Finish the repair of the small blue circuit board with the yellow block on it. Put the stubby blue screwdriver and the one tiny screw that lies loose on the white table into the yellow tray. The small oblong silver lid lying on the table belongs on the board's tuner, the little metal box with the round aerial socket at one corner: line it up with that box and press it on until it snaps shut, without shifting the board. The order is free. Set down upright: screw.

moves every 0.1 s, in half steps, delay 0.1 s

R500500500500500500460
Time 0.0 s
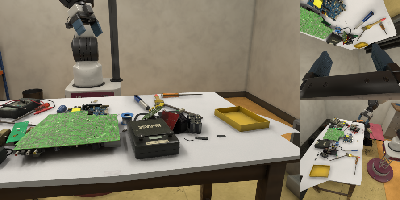C518 R443512505543584467546511588094e400378646

R500514500494486506460
R500536503486464517460
R501546504478446526500
R501542504474434531460
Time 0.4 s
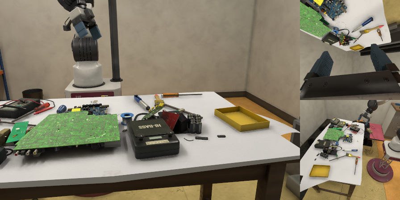C518 R443517505542585469529520593082e400378644

R500536503473430532460
R499534501473428532465
R499530501474426531500
R499530504477426531500
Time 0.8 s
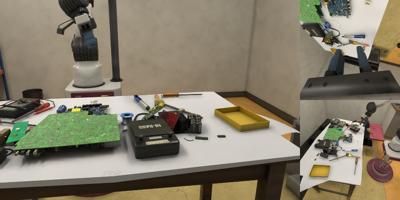C518 R443525505537588472474539588026e401380639

R499532504478426529500
R500530503477426528500
R500530503478424526500
R500530503480424528500
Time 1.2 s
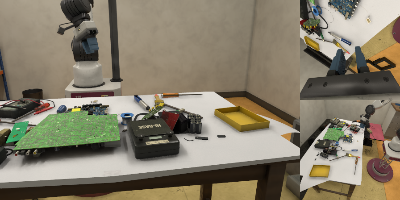C518 R442531506532591476426541553026e402383635

R500532503481424527500
R500532503483422525500
R500532503483422525500
R500532503484422524500
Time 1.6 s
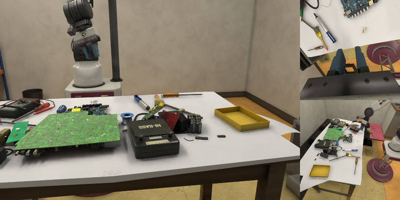C518 R442538507527594480404528499026e403385631

R500530503485422522500
R499532504485422522500
R500530503487420521500
R500530503488420520500
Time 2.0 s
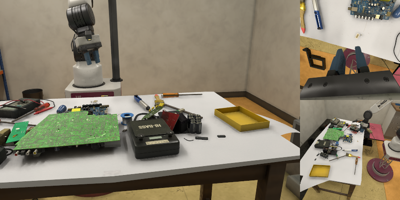C518 R442544508522596484418509444026e405388626

R500530503488420520500
R499532504491420520500
R499530501493420518500
R499530501493418518500
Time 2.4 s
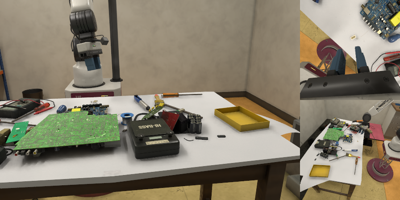C518 R442551508516598488462495407026e406390621

R500532503493418515500
R500530503494418514500
R500530503497418514500
R500530503497418514500
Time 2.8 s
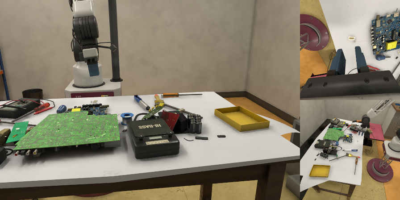C518 R442557509511599492522490403026e408393616

R500530503498420513500
R499530504500420511500
R497530503501424510500
R499528501501428510500
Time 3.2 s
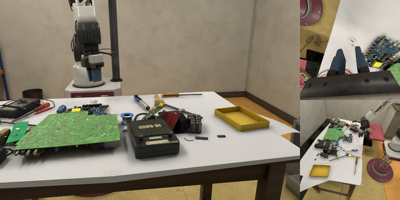C518 R442563509506600497573493432026e410395610

R499528501501432507500
R501528501501438507500
R501536501501448504500
R500548503501460504500
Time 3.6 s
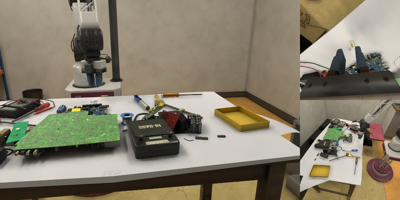C518 R442569509501600499596499472026e412397605

R499544501501476501500
R500522500
hold
hold
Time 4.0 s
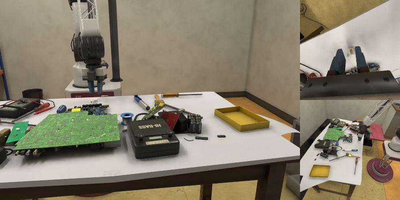C518 R442576510500600500599500487026e414400598

R500520500
R500542500
R501546501
R500534500
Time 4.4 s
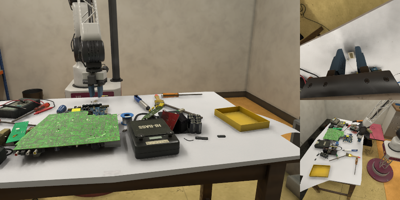C518 R442582510500600500599500487026e415402595

R500518500
R500508500
hold
hold
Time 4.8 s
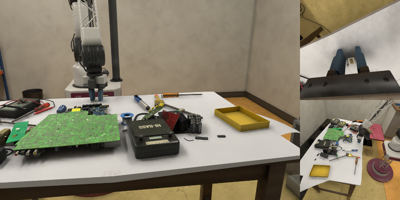C518 R442585510500600500599500487026e416404592

hold
R500500500500500500474
hold
hold
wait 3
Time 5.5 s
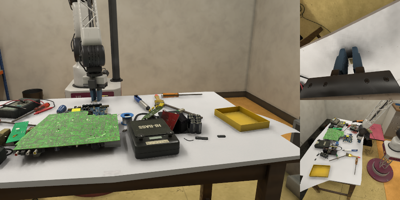C518 R442585510500600500599500487014e416404592

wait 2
R500474500500502500500
R500450497500508500500
R507442487499528501500
R516452479501550501500
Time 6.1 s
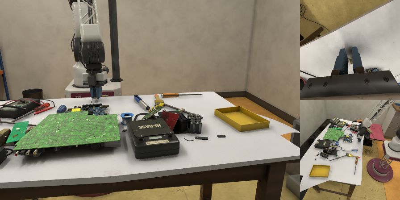C518 R442580509500600500599499484014e415402595

R523464466500562500500
R526476458500564500500
R529488455500564500500
R532494452500564500500
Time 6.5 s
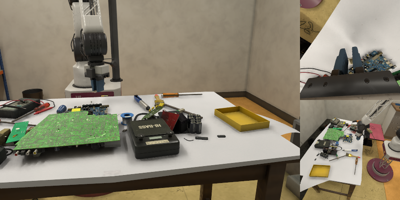C518 R446572503500600500585500447014e416400596

R532498452500564500500
R532500452500564500500
R531502454500562500500
R532502452499558499500
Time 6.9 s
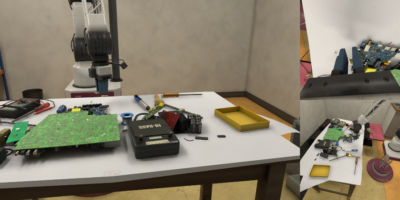C518 R453571493500600500551500414014e419402589

R529504455499544499500
R526506461500526500500
R517504475
R507502490
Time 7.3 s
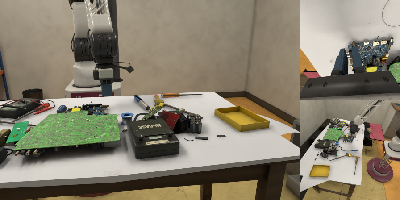C518 R459572484500600500522500402014e423405582

hold
hold
R497518500500500497500
R494536497
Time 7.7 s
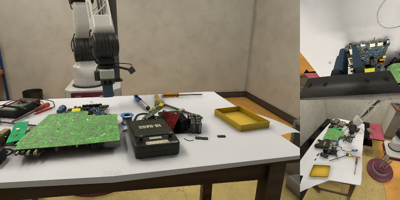C518 R460572483500600500521500402014e424406581

R494542497500498497500
R496534499
R497526500
R500520500500500497500
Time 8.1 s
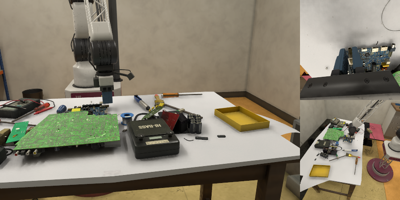C518 R459580482502600500522500402014e425409576

R500514500
R500510500501500496500
R500512500
R500516500501500496500
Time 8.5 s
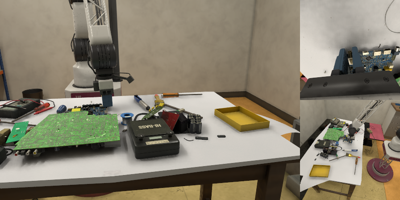C518 R459582482503600501522500402014e425410574

hold
hold
R500512500
R500506500
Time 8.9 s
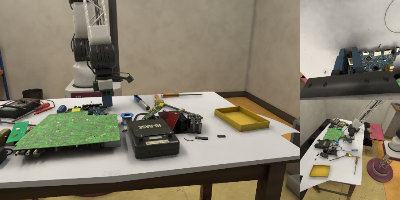C518 R459582482504600501521500402014e425410574

R500502500
R500500500
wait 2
R500498500500500500509
R500496500
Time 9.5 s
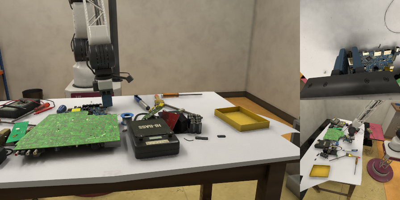C518 R459582482505600501522500402014e424410574

hold
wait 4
R500500500500500500514
R500502500500500500507
hold
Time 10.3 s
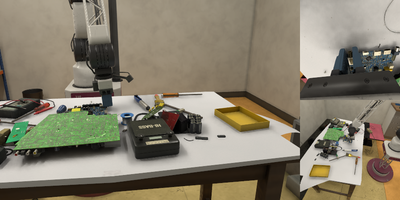C518 R459582482505600501522500402014e424410574

R500502500
hold
hold
hold
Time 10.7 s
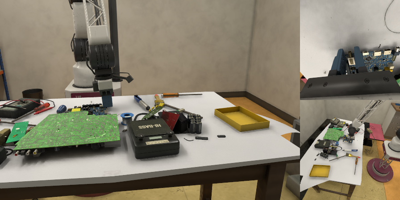C518 R459582482505600501522500402021e424410574

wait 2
R497474500497502500515
R496450499494510500500
R486444494487528498500
R475460491479546495500
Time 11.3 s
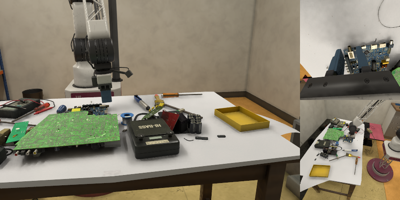C518 R458576482505600498516497401036e423408578

R466472488475558491500
R461480488475562488500
R456488489480562486500
R455492488486562486500
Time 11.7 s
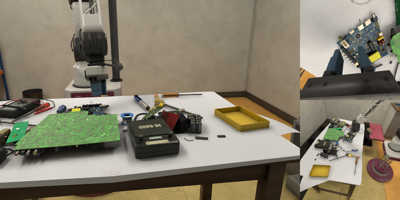C518 R451570480507597478474481405036e418403587

R455496488493562484500
R452500491497564483500e483504511
R453500492500564483500
R452500491502564484500
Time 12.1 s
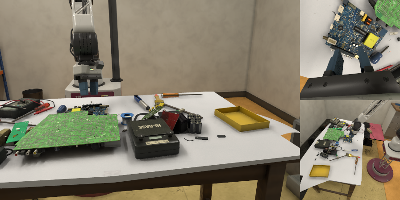C518 R441570478507595471433483428036e414403591

R452500491503564486500
R452500494503564486500
R453500492502564487500
R452500491502566490500
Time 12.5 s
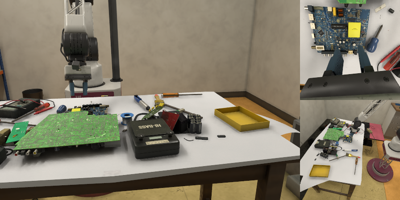C518 R431569476503595470406493466036e411403591

R449502491499564490500
R451502489494560491500
R452508488494544494500
R455512488496526499500
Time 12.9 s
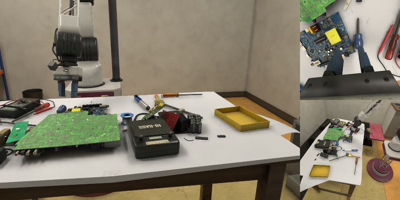C518 R421570474496595469400499509036e408404591

R472510491
hold
R497500500500500500500
R500500500
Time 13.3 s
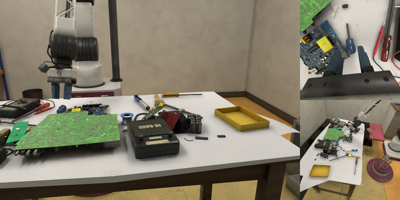C518 R416572472494595468401500517036e407406590

hold
hold
R499522493
R497542486
R497550486
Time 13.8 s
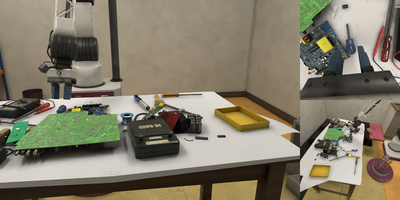C518 R416573472494595468401500517036e407407589

R497540486
R497524491
hold
hold
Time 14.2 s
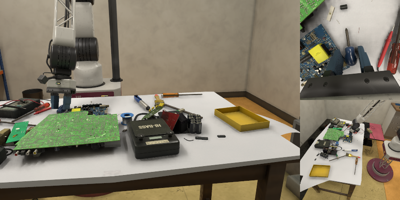C518 R415581469494595468401500517036e407412582

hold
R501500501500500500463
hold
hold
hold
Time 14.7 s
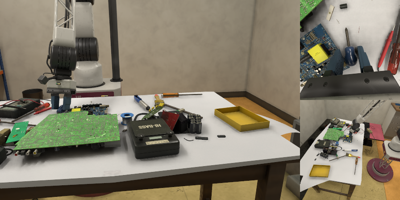C518 R415581469494595468401500517028e407412582

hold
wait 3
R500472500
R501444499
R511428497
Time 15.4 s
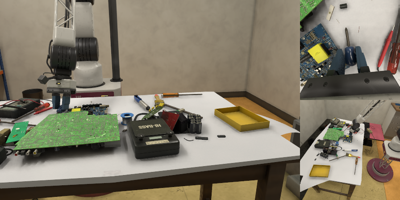C518 R415580469494595468401500517027e407411583

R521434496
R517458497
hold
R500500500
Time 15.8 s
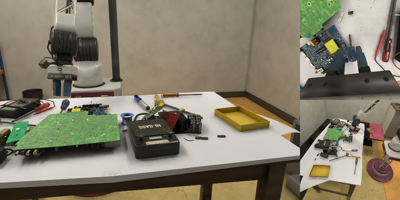C518 R418567469494594468401500517028e407405590

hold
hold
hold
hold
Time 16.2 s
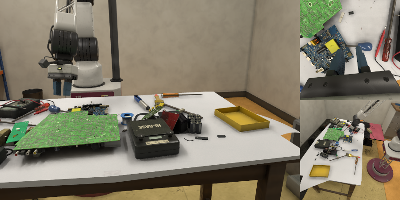C518 R418567469494595468401500517028e407405590

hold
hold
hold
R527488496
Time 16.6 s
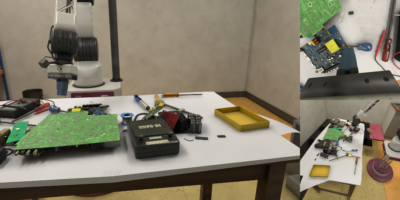C518 R418567469494595468401500517000e407405590

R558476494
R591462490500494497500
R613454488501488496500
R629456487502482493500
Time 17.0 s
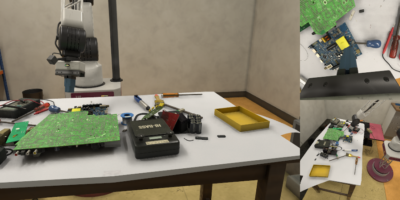C518 R429563467495595468401500515000e410404592

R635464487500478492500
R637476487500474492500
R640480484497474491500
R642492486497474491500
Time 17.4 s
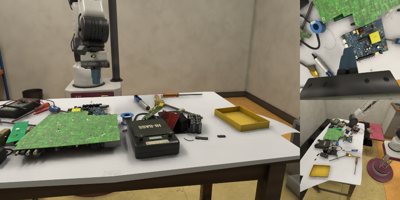C518 R456555465505595468400505500000e418402591

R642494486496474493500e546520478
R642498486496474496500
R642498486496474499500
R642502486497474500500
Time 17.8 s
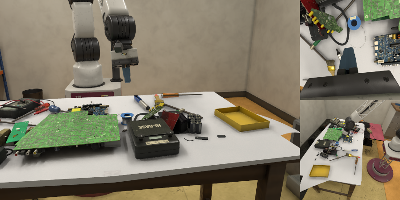C518 R486553462514594468402509482000e428406586

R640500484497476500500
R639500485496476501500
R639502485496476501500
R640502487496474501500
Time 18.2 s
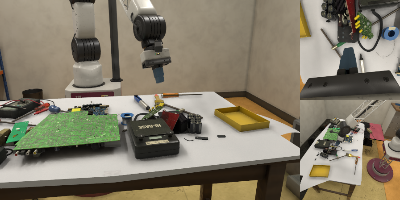C518 R515553459519593469407507465000e440411579

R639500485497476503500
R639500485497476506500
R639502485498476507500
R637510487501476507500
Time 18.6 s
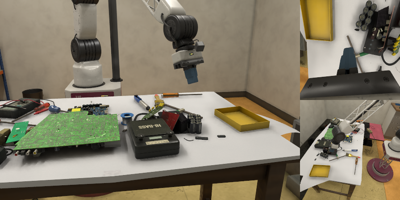C518 R544553456521593470414503449000e455417572

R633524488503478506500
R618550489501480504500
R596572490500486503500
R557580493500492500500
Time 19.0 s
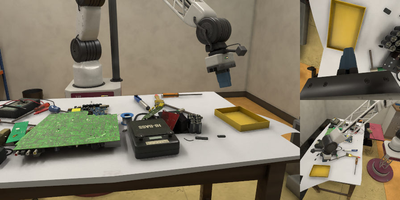C518 R572558453521594475423500436000e472428564

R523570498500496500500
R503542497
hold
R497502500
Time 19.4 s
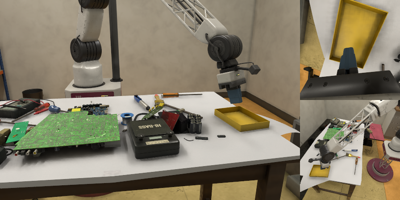C518 R579572452521595476426500433000e480438559

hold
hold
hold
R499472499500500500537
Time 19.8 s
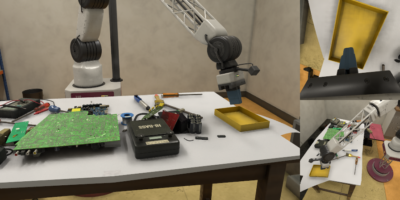C518 R579572452522595476426500433000e479437559

R490446501
R459426504499498499500
R422432509500496500500
R394452511497492500500
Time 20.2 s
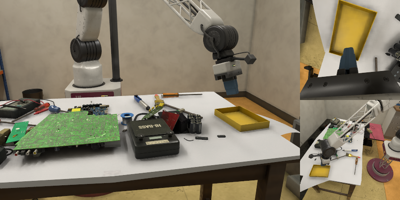C518 R573561453522594475426500432000e475432562

R378480515496490501500
R368496513494490503500
R370496515493490504500
R367500515491490506500e429468536
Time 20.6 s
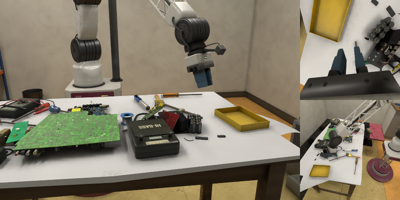C518 R548556456523594474431497427029e460420569

R368498513490490507500e430472537
R367502515491490508500
R367502515493490510500
R367500515496492510500
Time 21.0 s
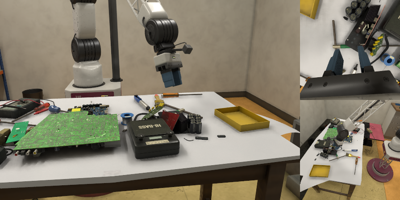C518 R520556459521593469437488423037e445414576

R367500515497492511500
R368500513497490511500
R368500513498490510500
R367500515500490511500
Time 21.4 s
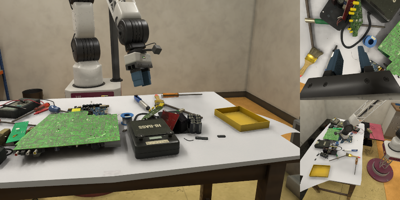C518 R492556462517593468444482419037e432408583

R367500515500490511500
R367502515501490510500
R367500515504490510500
R367502517508490509500
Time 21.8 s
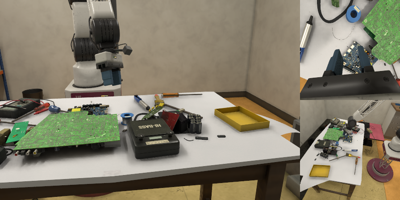C518 R464557465513594469451479415037e421404589

R368500516511488506500
R368502519517488503500
R368500516518488502500
R370504518520486500500
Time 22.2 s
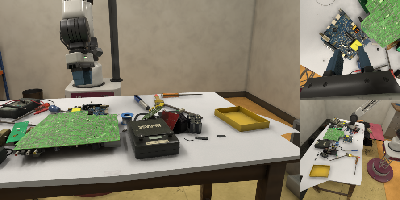C518 R437557469512597479460485410037e411402592

R372512518521488499500
R387536515518490499500
R409560510513494499500
R450570503507496499500e482534456
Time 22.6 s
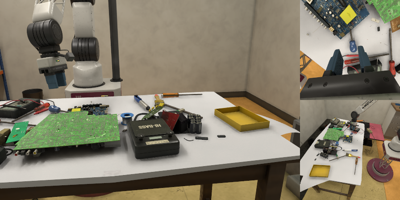C518 R412562472514599492467497406037e403402589

R486562500504498499500
R501536499
hold
hold
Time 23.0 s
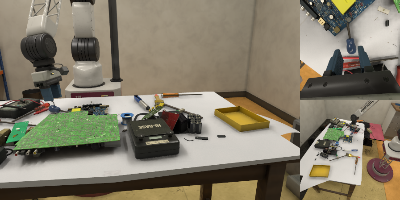C518 R408572473515599495469500405037e400408581

R501500499
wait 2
R501522499
R504544496500502500500
R506552497
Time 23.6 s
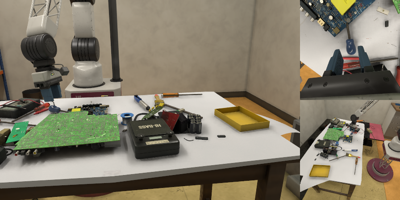C518 R408573472515599495468500405037e401408580

R506542497
R504526499
hold
hold
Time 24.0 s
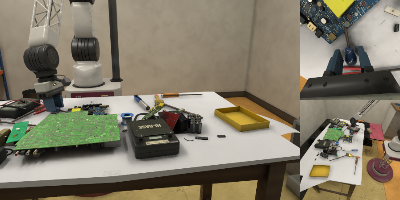C518 R409582472515599495468500405037e401413574

hold
hold
R500500500500500500463
hold
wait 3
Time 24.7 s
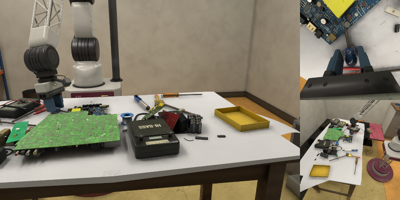C518 R410582472515599495468500405029e401413574

hold
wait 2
R500472500
R503444500
R511428497
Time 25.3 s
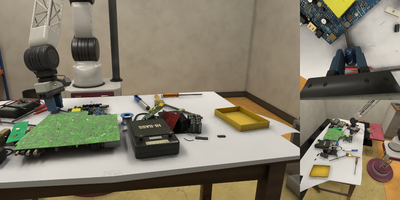C518 R410581472515599495468500405027e401412575

R520436498
R516458499
hold
R500500500
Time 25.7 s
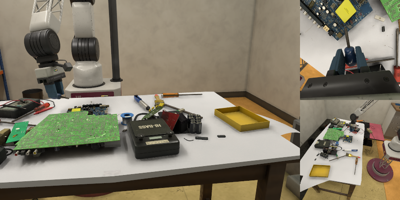C518 R412568471515599495468500405027e402406583

hold
R500500500
R514496500
R540486495
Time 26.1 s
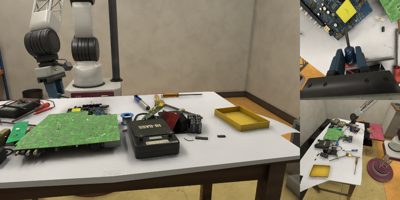C518 R412568471515599495468500405027e402406583

R571472490497502503500
R599462488494504503500
R616454485489508503500
R625454482484510501500
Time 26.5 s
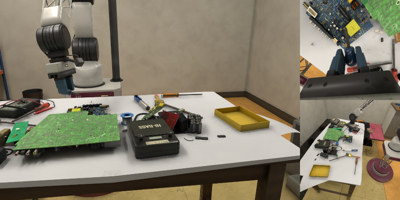C518 R426563470514599493466498406027e407404585

R629458481482512501500
R632466481480514500500
R632474481480514497500
R635480481482512493500
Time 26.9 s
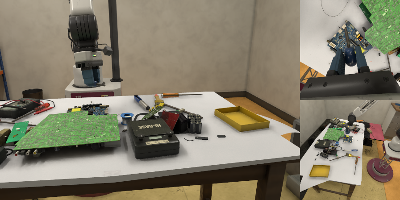C518 R453554466511597480458486410027e416402589

R635486481485512490500
R636494483490512490500
R637500484496510490500
R637500484500510489500
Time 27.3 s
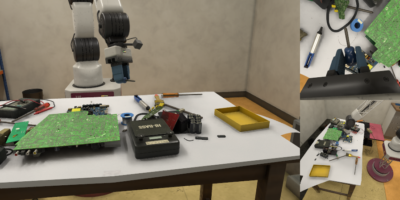C518 R481551462514594469449480416027e425404587

R635500484502510487500
R635500484502510487500
R635500484503510489500
R636500485506510492500
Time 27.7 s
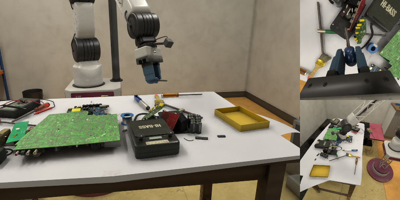C518 R509551459519593468442484420027e437408581

R636502485510512493500
R636502485513512496500
R635504487517510500500
R633504488521510505500
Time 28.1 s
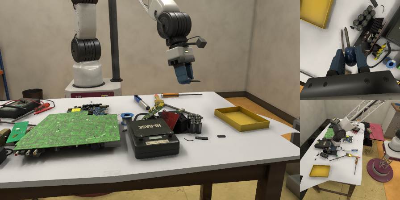C518 R538551456520594473435492425027e452415573

R630512488522512509500e583574456
R629524487521512513500e580606462
R613550491518510513500e578616463
R593576493515508510500e576602457
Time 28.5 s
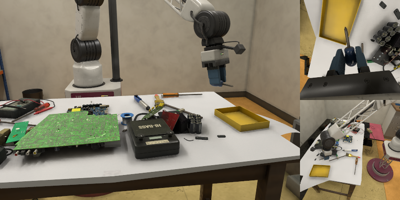C518 R565554453512598486429499430027e469430564

R561588494510504507500e560578461
R530580496
R507554499500500500500
R500526500
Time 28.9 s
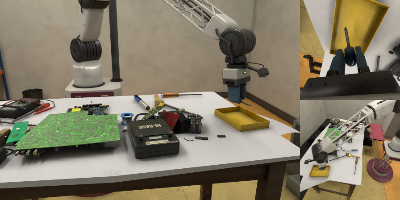C518 R579570452506600494426500432027e482447557

hold
hold
hold
hold
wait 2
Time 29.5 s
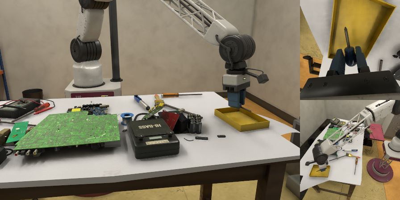C518 R579573452506600493426500432027e482449556

R497498500
hold
R499500499
hold
hold
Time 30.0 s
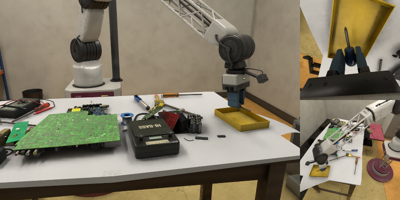C518 R579573452506600493426500432027e482449556

R500522500
R501542499
R500548500
R501534499
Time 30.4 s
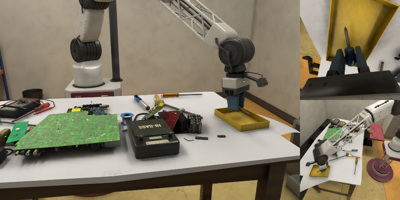C518 R579577452506600494426500432027e483451555

R500520500
R500508500
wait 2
R500502500500500500514
R500502500500500500510
hold
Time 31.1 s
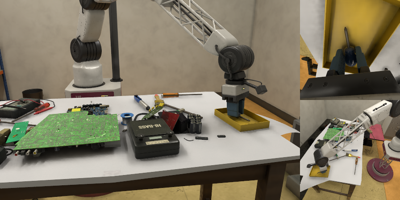C518 R579582452506600493426500432027e484453554

hold
hold
hold
hold
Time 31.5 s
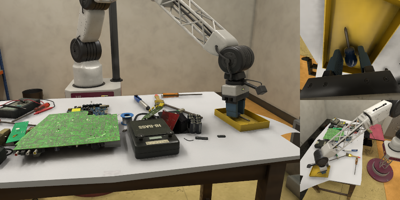C518 R579582452506600493426500432037e484453554

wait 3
R500498500
R499484501
R497468503
R499454504
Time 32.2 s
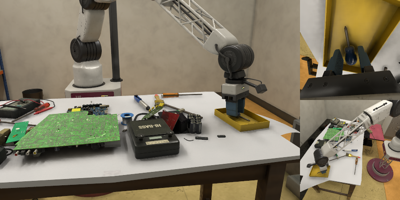C518 R579580452506600493426500432037e484452554

R499452504
R499466501
hold
hold
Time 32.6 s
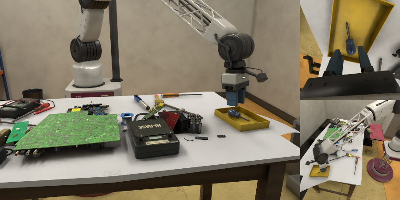C518 R579572453506600493426500432037e482448556

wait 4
R503500500
hold
hold
hold
R474488508500502500479
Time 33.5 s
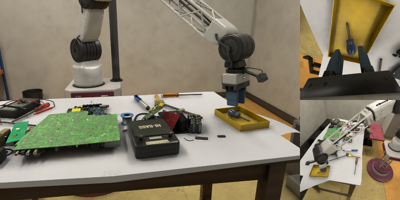C518 R579572453506600493426500432037e482448556

R446476516
R419462525496504496500e447418529
R402458531492506491500e441386532
R391456533489510488500e434372536
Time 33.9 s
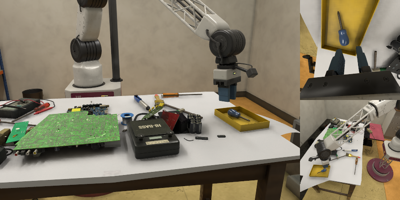C518 R569568456507599492425500434023e476439560

R385464536485512487500e431380538
R383472538483514486500e424404548
R382480536483514486500e420430555
R379488536485514487500
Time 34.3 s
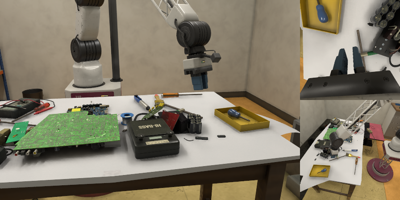C518 R546560463516597481420501440016e461415568

R379492536487516490500
R378498537494516494500
R379498539500514497500
R378502540503514500500
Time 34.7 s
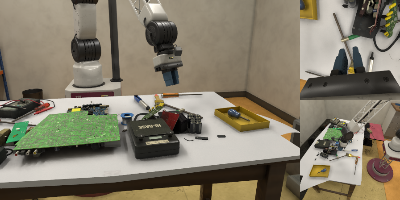C518 R520558471521593470414503449016e445405580

R376500539504514501500
R378500540506514503500
R378500540506514503500
R378500540508516506500
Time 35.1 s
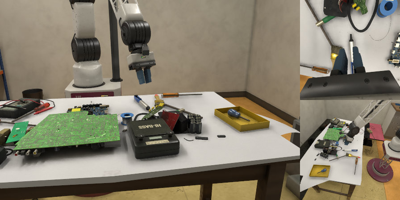C518 R495558479518594470409504458016e432399588

R376502542514516509500
R376502542521514510500
R376504542525514512500
R378510543527514513500
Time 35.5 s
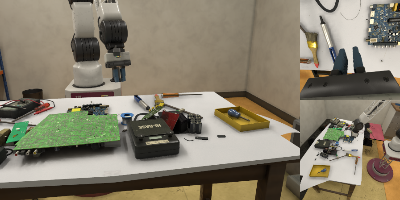C518 R469559488511597478405503468016e421395596

R382522542528514512500
R395550538524512510500
R416574528518510507500
R450580518513506504500
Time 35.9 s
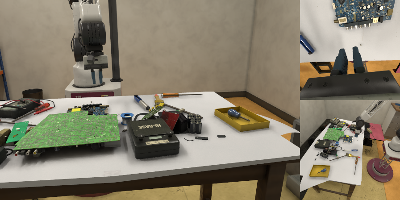C518 R445564497502600494403501478016e415394595

R479566507
R494540503
hold
R501502499
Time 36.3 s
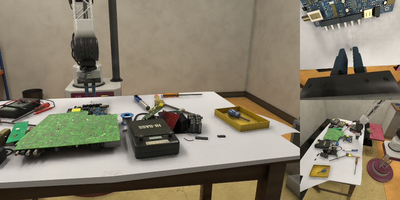C518 R438577499500600500402500480016e415399586

hold
R500500500
R499508499
R499524499
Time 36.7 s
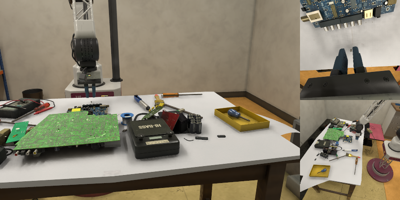C518 R438577499500600500402500480016e416399585

R500534500
R501532499
R501522499
R500510500
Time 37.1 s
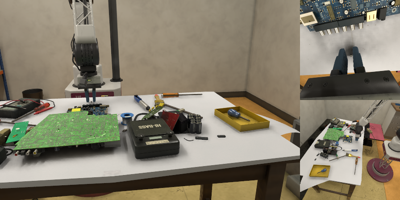C518 R438583499500600500402500480016e417402581

hold
hold
R500500500500500500497
hold
hold
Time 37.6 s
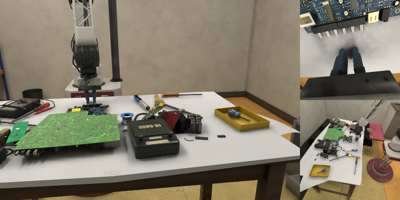C518 R438584499500600500402500480016e417402580

R500500500500500500497
hold
R500500500500500500497
hold
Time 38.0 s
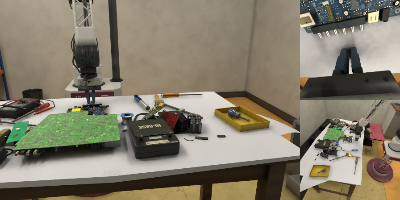C518 R438584499500600500402500480010e417402580

hold
hold
R500500500500500500497
hold
hold
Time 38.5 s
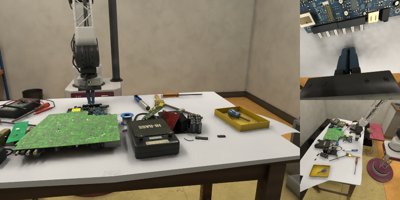C518 R438584499500600500402500480004e417402580

R500480500500500500508
R501458499
R511446495
R519450493
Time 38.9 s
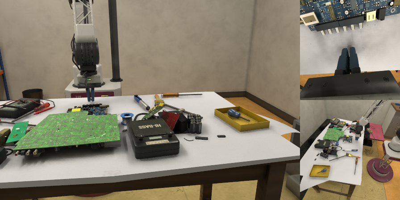C518 R438580499500600500402500480004e416400583

R514468495
hold
hold
hold
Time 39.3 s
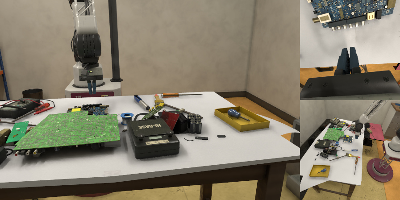C518 R441573498500600500402500480005e416397587

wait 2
R526490489
R550480477
R574470467
R590464461500498500500
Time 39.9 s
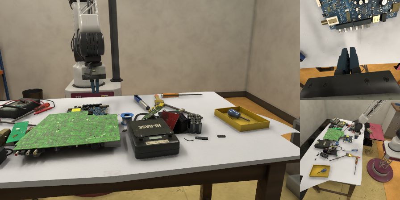C518 R446571495500600500402500480005e418397587

R597460456
R597462456500496500500
R598464455
R601466455500496500500
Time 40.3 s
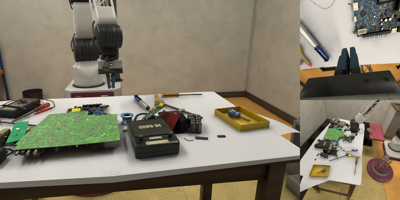C518 R465564487499600500402499479005e425398584

R603476454501496499500
R604480452500496497500
R603488454500496500500
R603492454500496500500
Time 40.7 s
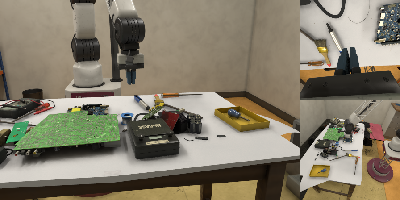C518 R486558477500600501403500476005e434401578

R604494452499496499500
R604496452499496499500
R605500454500496500500
R605502454500496500500
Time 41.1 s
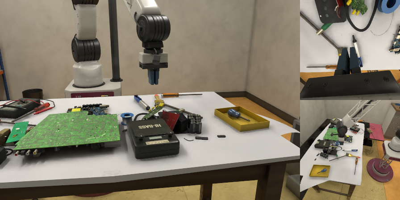C518 R508556467500600500404500473005e445407570

R604500452499496499500
R603500454499496499500
R603500454499496499500
R604502455500494500500
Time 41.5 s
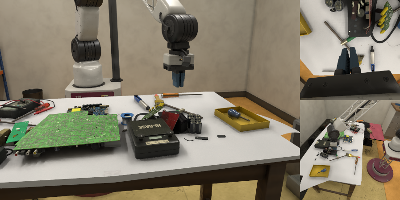C518 R530556457499600500404500471005e458415562

R605502454
R604500452499496499500
R604504452499496499500
R604508452499496499500
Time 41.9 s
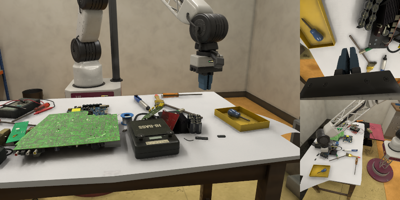C518 R552557448499600500405499467005e470426554

R601520455500496500500
R596534458500496500500
R580560465
R560578473499498499500
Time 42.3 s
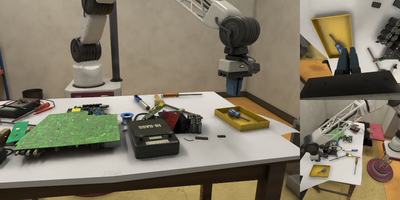C518 R573560438499600501406499465005e483440545

R533580485
R511568495
R501540499
hold
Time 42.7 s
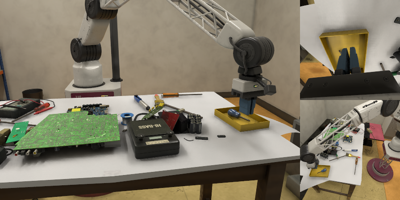C518 R582575435499600500407499464005e491453539

hold
hold
hold
hold
R499520501
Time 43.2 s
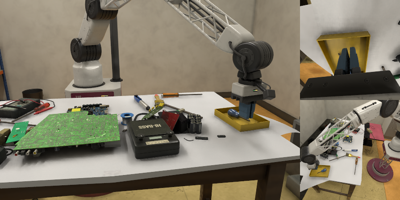C518 R582577435500600500407500464005e491454539

R500538503
R500540503
R500522500
R499510499
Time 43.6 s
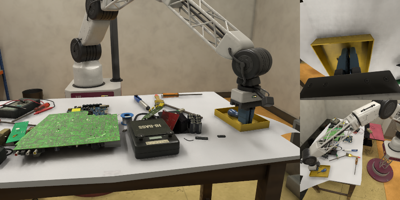C518 R581583435499600500407500464005e492456538

R500504500
R500504500
hold
hold
R500504500500500500514
R500504500500500500511
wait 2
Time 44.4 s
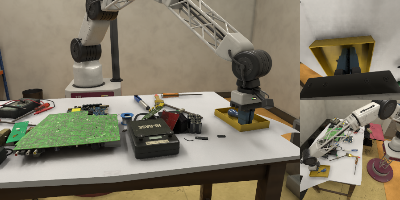C518 R581584435500600500407500464005e492457538

hold
hold
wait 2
R500482500
R500460500499500499500
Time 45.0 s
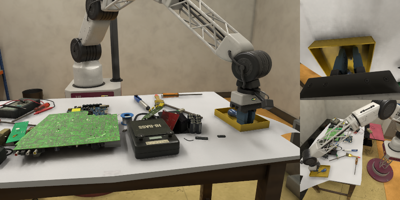C518 R581584435500600500407500464016e492457537

R496438504493500493500
R493432510487500487500
R487434515481500483500
R484442518475500480500
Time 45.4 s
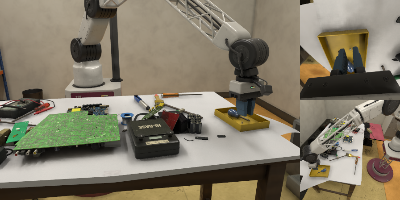C518 R581574436504600495407502464016e489449542

R483448519474500478500
R486452517476500478500
R488464514481500483500
R491474508486500488500
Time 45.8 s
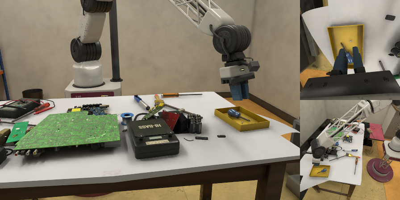C518 R577562439519596478408510463016e480434552

R494488506
hold
hold
hold
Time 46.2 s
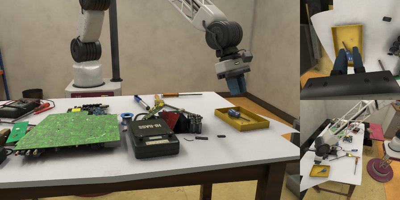C518 R576559441524593472408512462016e477430555

hold
hold
hold
hold
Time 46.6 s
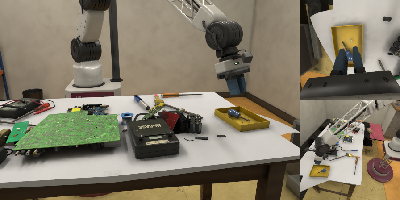C518 R576559441524593472408512462016e477430555

hold
hold
hold
hold
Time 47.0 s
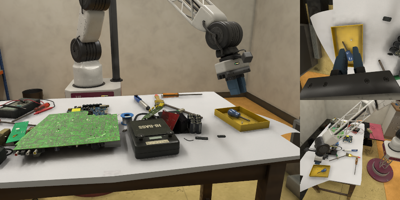C518 R576559441524593472408512462016e477430555

done
